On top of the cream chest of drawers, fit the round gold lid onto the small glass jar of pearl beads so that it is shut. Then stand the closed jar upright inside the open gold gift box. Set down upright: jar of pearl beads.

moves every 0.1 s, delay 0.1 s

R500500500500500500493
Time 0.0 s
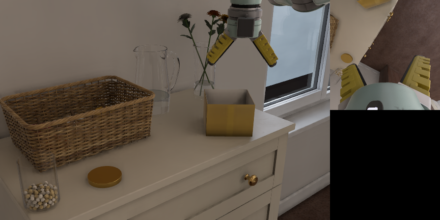C522 R541557452501600500599499487087e544510413

R491500499501496500500e495497496
R478501496503488500500e487491490
R463502493506480500500e481487484
R451502492508473501500e483490482
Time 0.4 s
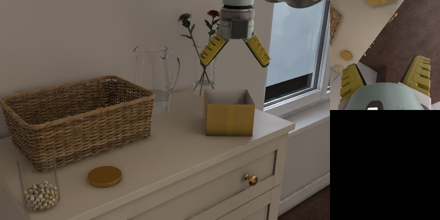C522 R532557451501600504600499502082e540506409

R442502490509468502500
R439502489510466503500
R437501490510465505500
R437502489509465506500
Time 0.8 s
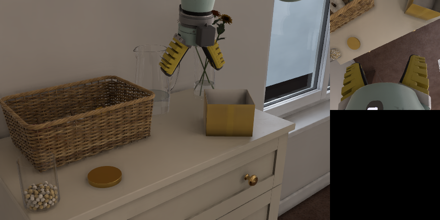C522 R507558447493599515588499548080e533506405

R438502490508465507500
R438502490507465508500
R440502490505465508500
R440502490505466509500
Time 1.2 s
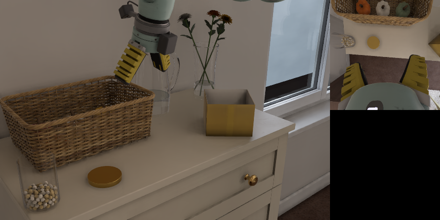C522 R481559443475595517553499585080e526507409

R450502492503471508500
R461501494502478507500
R477501496501486505500
R490501498
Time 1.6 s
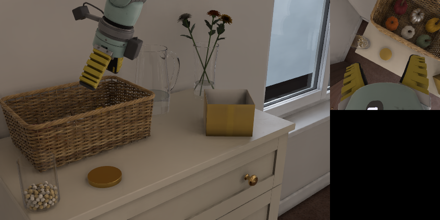C522 R464560440463592510523499597080e520507417

hold
R500500500499500501500
hold
hold
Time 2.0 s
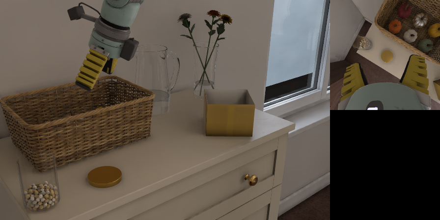C522 R463560440461592509522500598080e520507418

R500502500
R501506500e501505499
R501511500e500511499
R500517500e500517499
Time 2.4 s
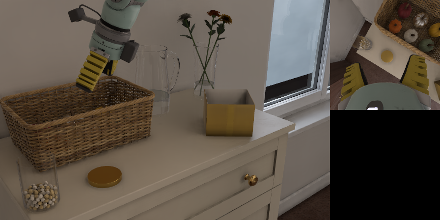C522 R463562440461592509522500598080e520507418

R500521500e500520501
R500525501e500522502
R500528500e500525501
R500524500e500524501
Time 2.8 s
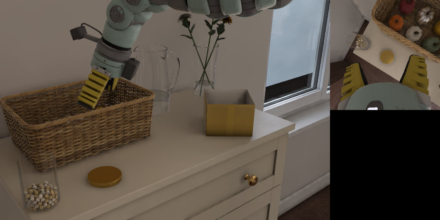C522 R463573440461592509522500598080e520518418

R500522499e500522500
R500523499e500522499
R500520500e500520500
R500517501e500518500
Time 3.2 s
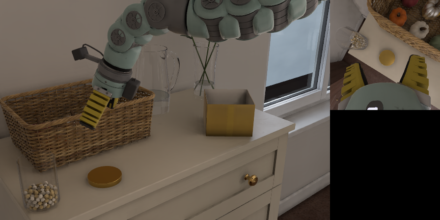C522 R463581439461592509522500598080e520526418

R501520500e500519500
R500522500e500522500
R500520500e500521500
R500519500e500520499
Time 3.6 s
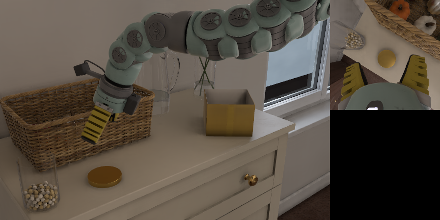C522 R463591440461592509522500598080e520536418

R500521499e500521499
R500519499e500520500
R499520501e499520500
R500523500e500523500
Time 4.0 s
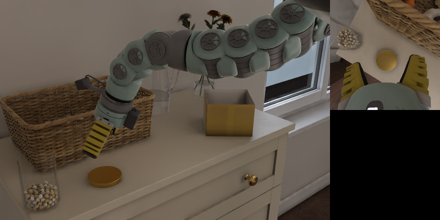C522 R463599439461592509522500598080e520545418

R500521500e500522500
R500520500e500520499
R500519500e500520499
R500515500e500517498
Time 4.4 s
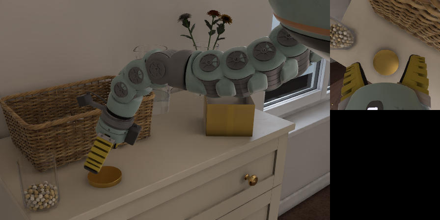C522 R463608439461592509522500598080e520554418

R500509500e500511498
Re500506498
hold
hold
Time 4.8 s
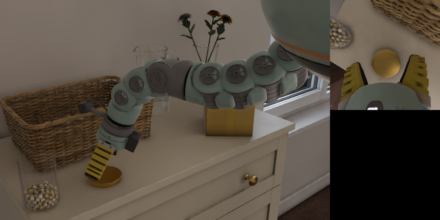C522 R463610439461592509522500598080e520557418

hold
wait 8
R499502501
R498504501
R498504501
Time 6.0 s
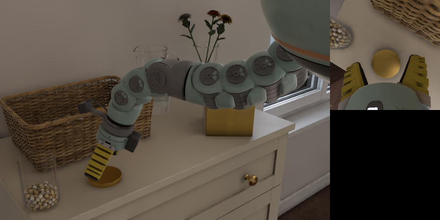C522 R463611440461592509522500598080e520557418

R499504500
R499503500
R499504500
R499504500
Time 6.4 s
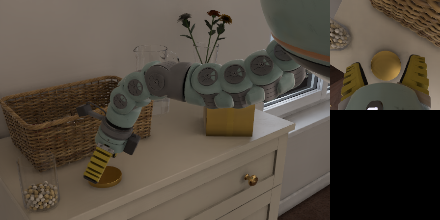C522 R462612440461592509522500598080e520558419

R500505501
R500505501
R500505500
R500505499
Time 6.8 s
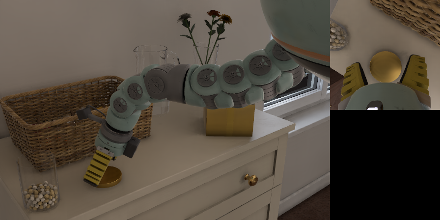C522 R462614440461592509522500598080e520558420

R500505500
R500505500
R499505500
R500505500
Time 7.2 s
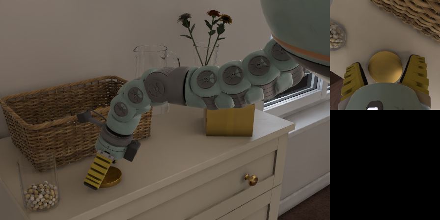C522 R462617440461592509522500598080e520559421

R500505501
R501506500
R500505501
R500500500
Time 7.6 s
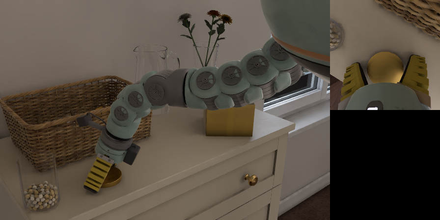C522 R462618440461592509522500598081e520560422

hold
hold
hold
hold
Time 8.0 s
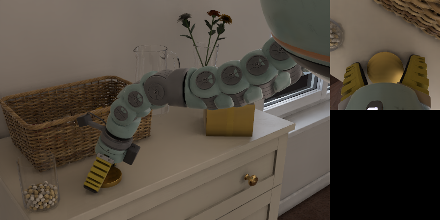C522 R462618440461592509522500598080e520560422

hold
R501498499500500500484
R501497499
R500498500
hold
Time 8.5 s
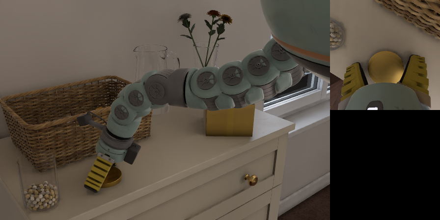C522 R462617440461592509522500598080e520559421

hold
hold
hold
hold
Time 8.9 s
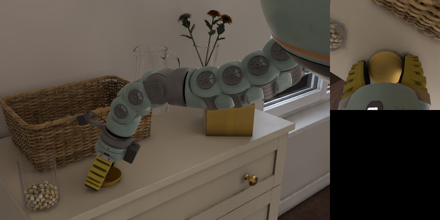C522 R462617440461592509522500598069e520559421

hold
R500501500500500500496
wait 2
R500498500
R500495500
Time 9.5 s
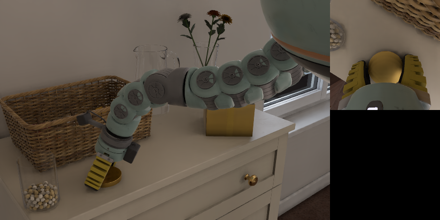C522 R462617440461592509522500598069e520559421

R499491500
R499485499
R498473498500499500500
R497462497
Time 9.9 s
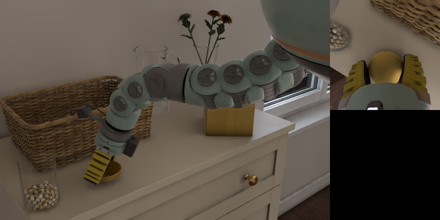C522 R462612440461592508522500598069e520558420

R493456494
R489454489500499499500
R481459483500498499500
R474465478
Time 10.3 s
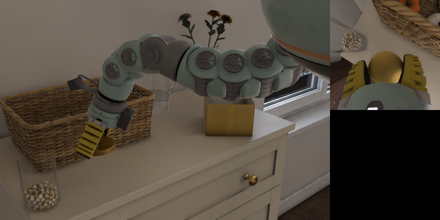C522 R457592436461592508520500598069e515547415

R469478472500498500500
R466489469e475485506
R465496469500498501500e474486506
R466498469e470483502
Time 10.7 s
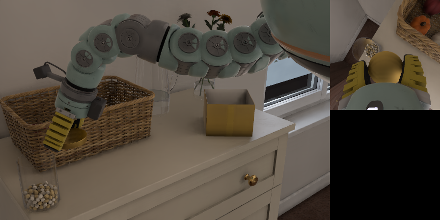C522 R443586423461592508518499598069e504539417

R471501474e472481499
R477503479e476480496
R487502488e485487496
hold
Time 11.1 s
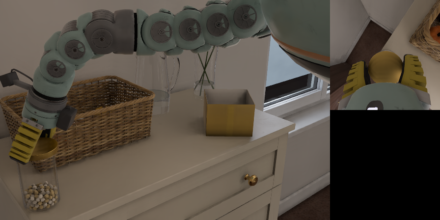C522 R434587415461592507517499599069e494531416

hold
hold
R500501499
hold
R500501500
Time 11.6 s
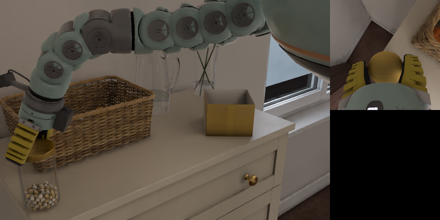C522 R434587415460592507517500599069e495531416

R500505500e499504500
R500510500e499509500
R500510499e500510500
R500504500e500506500
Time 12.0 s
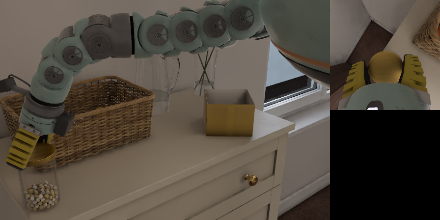C522 R434590415461592507517500599069e494533416

hold
hold
hold
hold
hold
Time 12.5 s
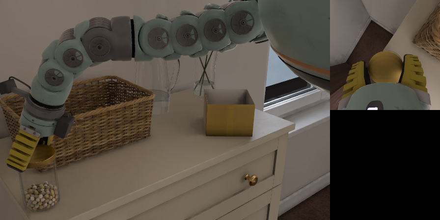C522 R434590415461592507517500599069e494534416

R500500502
R499500504
R499501505
R499501504
R500501502
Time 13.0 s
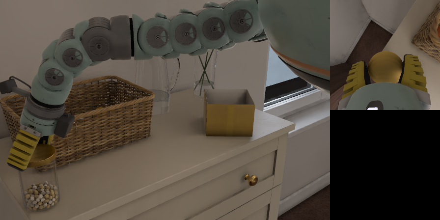C522 R434591416461592507517500599069e494534417

R500502501
R500504500
R500505500
R499505500
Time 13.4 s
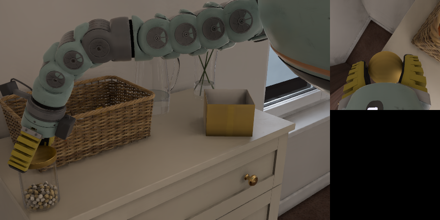C522 R434592417461592507517500599069e494534417

R500505500
R500505500
R501506500
R501500500
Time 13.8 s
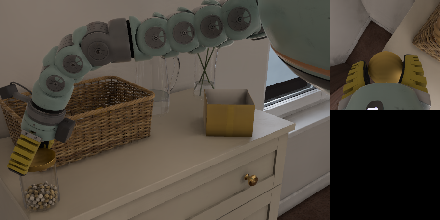C522 R433593417460592507517500599069e493534417

hold
hold
hold
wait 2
R500502500500500500490
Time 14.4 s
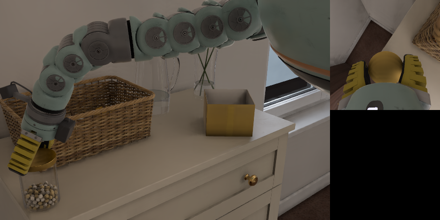C522 R433593417460592507517500599069e494534417

R500505500
R500507500
R501509500499500500490
R501510500499500500490
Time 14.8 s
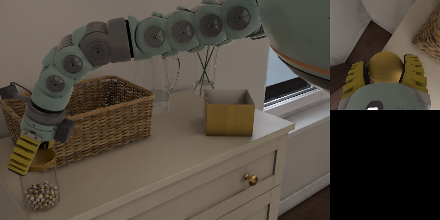C522 R433594417460592507517500599069e493534417

R501512500500500500490
R502514499500500499490
R504515499500500499490
R503514499500500499490
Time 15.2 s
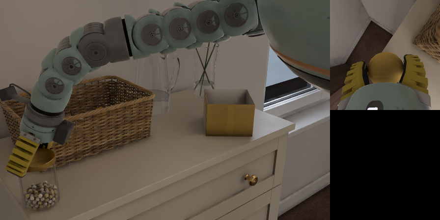C522 R433595417460592507517500599071e492532417

R504514499500500500490
R504512498500500500490
R504509499500500499490
R504509498500499499490
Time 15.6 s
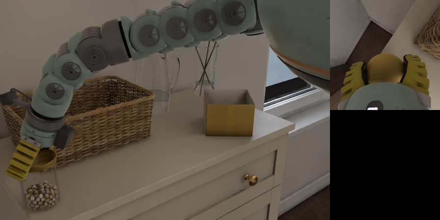C522 R432597417460591507518500598071e491533416

hold
hold
R505509498500500499500
hold
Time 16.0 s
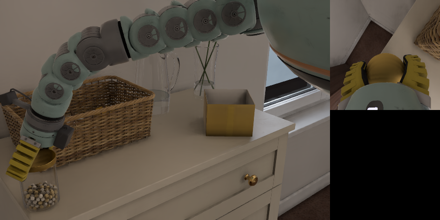C522 R432597417460591507517500598070e491533416

hold
hold
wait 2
Re504512497
Re505515496
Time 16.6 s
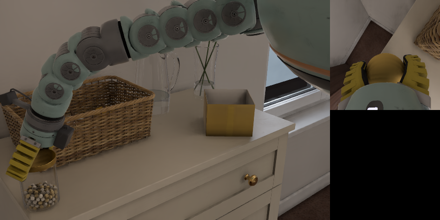C522 R432597417460591507517500598070e491533416

R504509498e504514495
R504507498
R503504498
R503501498
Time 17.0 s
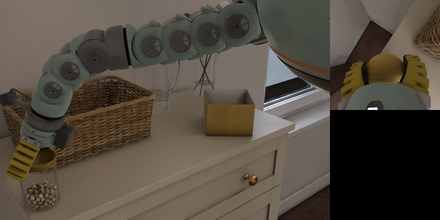C522 R433597417460592507517500598070e493537415

R502498499
R500491500
R499483500
R500472501
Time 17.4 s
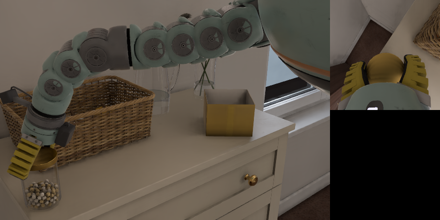C522 R433595417461592507518500598071e493538415

R503463503
R508457508500501500500
R514457513500503500500
R520461519500504500500
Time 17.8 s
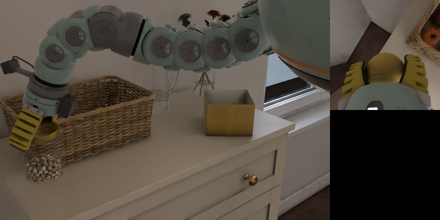C522 R437577420460591508519500598072e498537415

R527470525500506499500
R532480530500507499500
R534488532500507499500e518504502
R536494533501506499490e518504497
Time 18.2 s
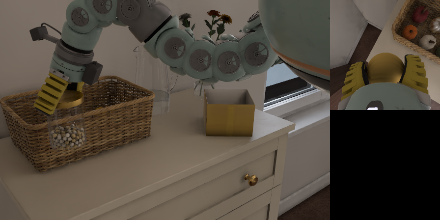C522 R448568430461591510527500596072e502538417

R537496534500506500500e518502496
R539500535500507499500e517500496
R538500535500507499500e514495497
R538499534500507499500e512494500
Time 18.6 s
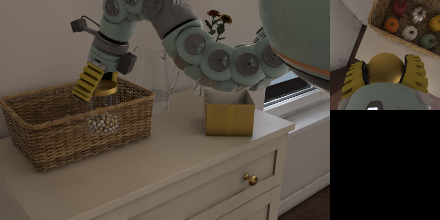C522 R464567443462591514535501594072e510540415

R538499535501507499500e511495503
R538500534501506499500e509495507
R538499535501506500500e508493510
R538499534500507500500e507490512
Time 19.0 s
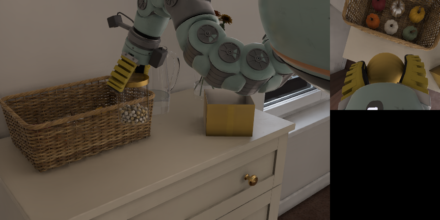C522 R482567459463591518544500590072e516537417

R538500534500507500500e507493516
R538500534500507499500e506496522
R539499534500507499500e507496523
R538499534501506500500e508495524
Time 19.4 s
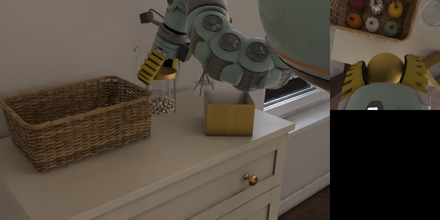C522 R498567473466591521553501585072e519535425

R538500534501506500500e509494526
R538499534500507499500e510495528
R538498534500507500500e512494530
R539499534500506500500e515495532
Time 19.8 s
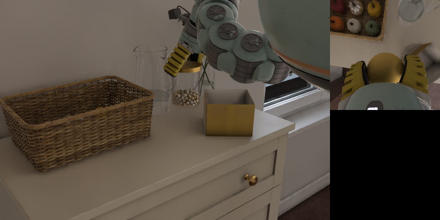C522 R514567487468591525561500579072e523532437

R539499533500506500500e517496533
R538499533501506499500e518497533
R538499533501507499500e520497533
R537499531500506500500e522498532
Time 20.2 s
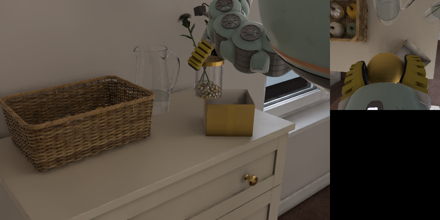C522 R530567501471592527568500574072e531531451

R534499529500506500500
R527501523500505500500
R519501517501504500500
R510500509
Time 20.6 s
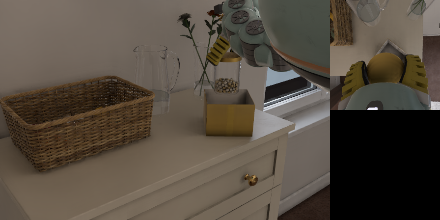C522 R541568510472591529572500569072e538532460

hold
R500499500
hold
R500500500
R501508500
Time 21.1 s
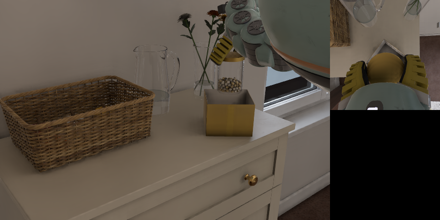C522 R542568511472591530573499568072e541532461

R502519500e504518498
R502531499e507530497
R501538500e508531494
R500540500e507526493
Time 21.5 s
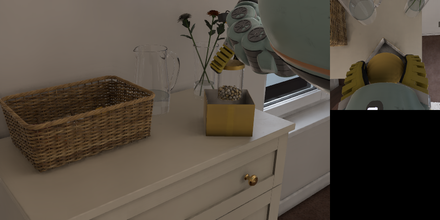C522 R543576511473591530573499568072e542539461

R501536501e508525494
R501527500e507521495
R501518500500500500500
R500511501
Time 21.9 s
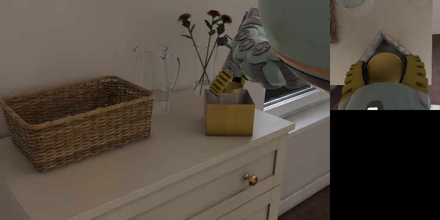C522 R543592511472591530573500569072e546551458

R500509500
R500506500
R500504500
R500504500
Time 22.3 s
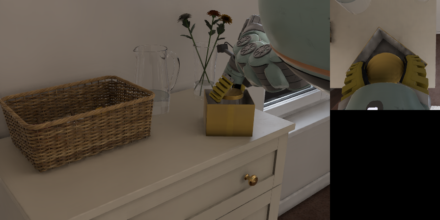C522 R543595511472591530573500568071e547552457

hold
hold
R500500500
hold
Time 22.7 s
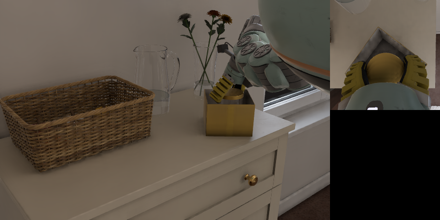C522 R543595512472591530573500568071e547552458

R500500500
hold
R500499500
hold
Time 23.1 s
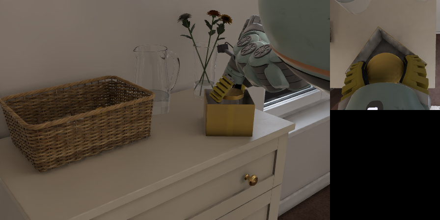C522 R543595511472591530573500569071e547552458

hold
hold
hold
R500500500500500500514
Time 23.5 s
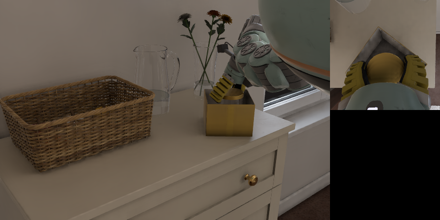C522 R543595512472591530573500569071e547552458

R500500500500500500504
hold
hold
R500499500
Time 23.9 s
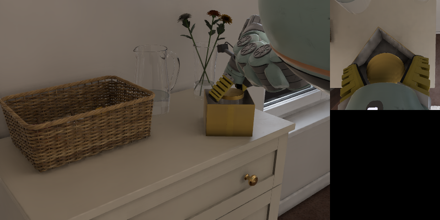C522 R543595512472591530573500569086e547552458

R499496499
R498489499
R499477500
R500466501
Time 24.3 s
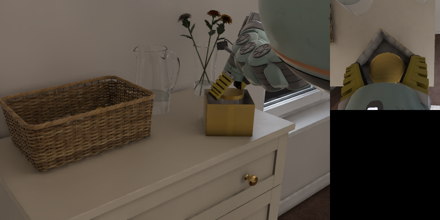C522 R543590511472591530573500569081e546550458

R500460501e491472506
R499464500
R500472500
R500483500
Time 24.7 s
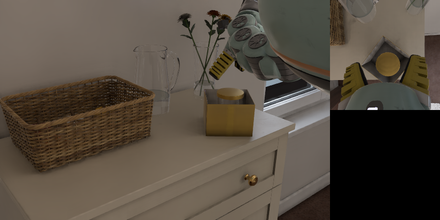C522 R543576511472591530573500569081e543541461

R500493500
hold
hold
hold
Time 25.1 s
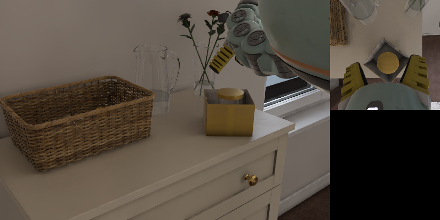C522 R543574511472591529573500569081e542539461

hold
hold
hold
hold
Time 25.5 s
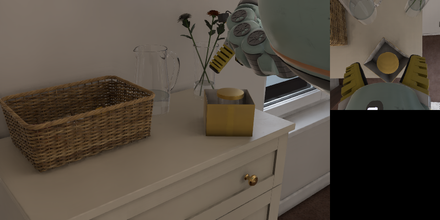C522 R543574511472591529573500569081e542539461

hold
hold
hold
hold
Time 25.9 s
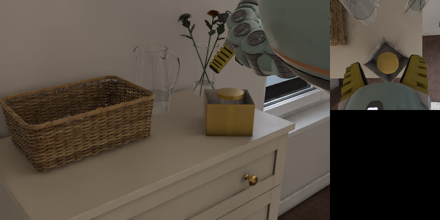C522 R543574511472591529573500569081e542539461

done
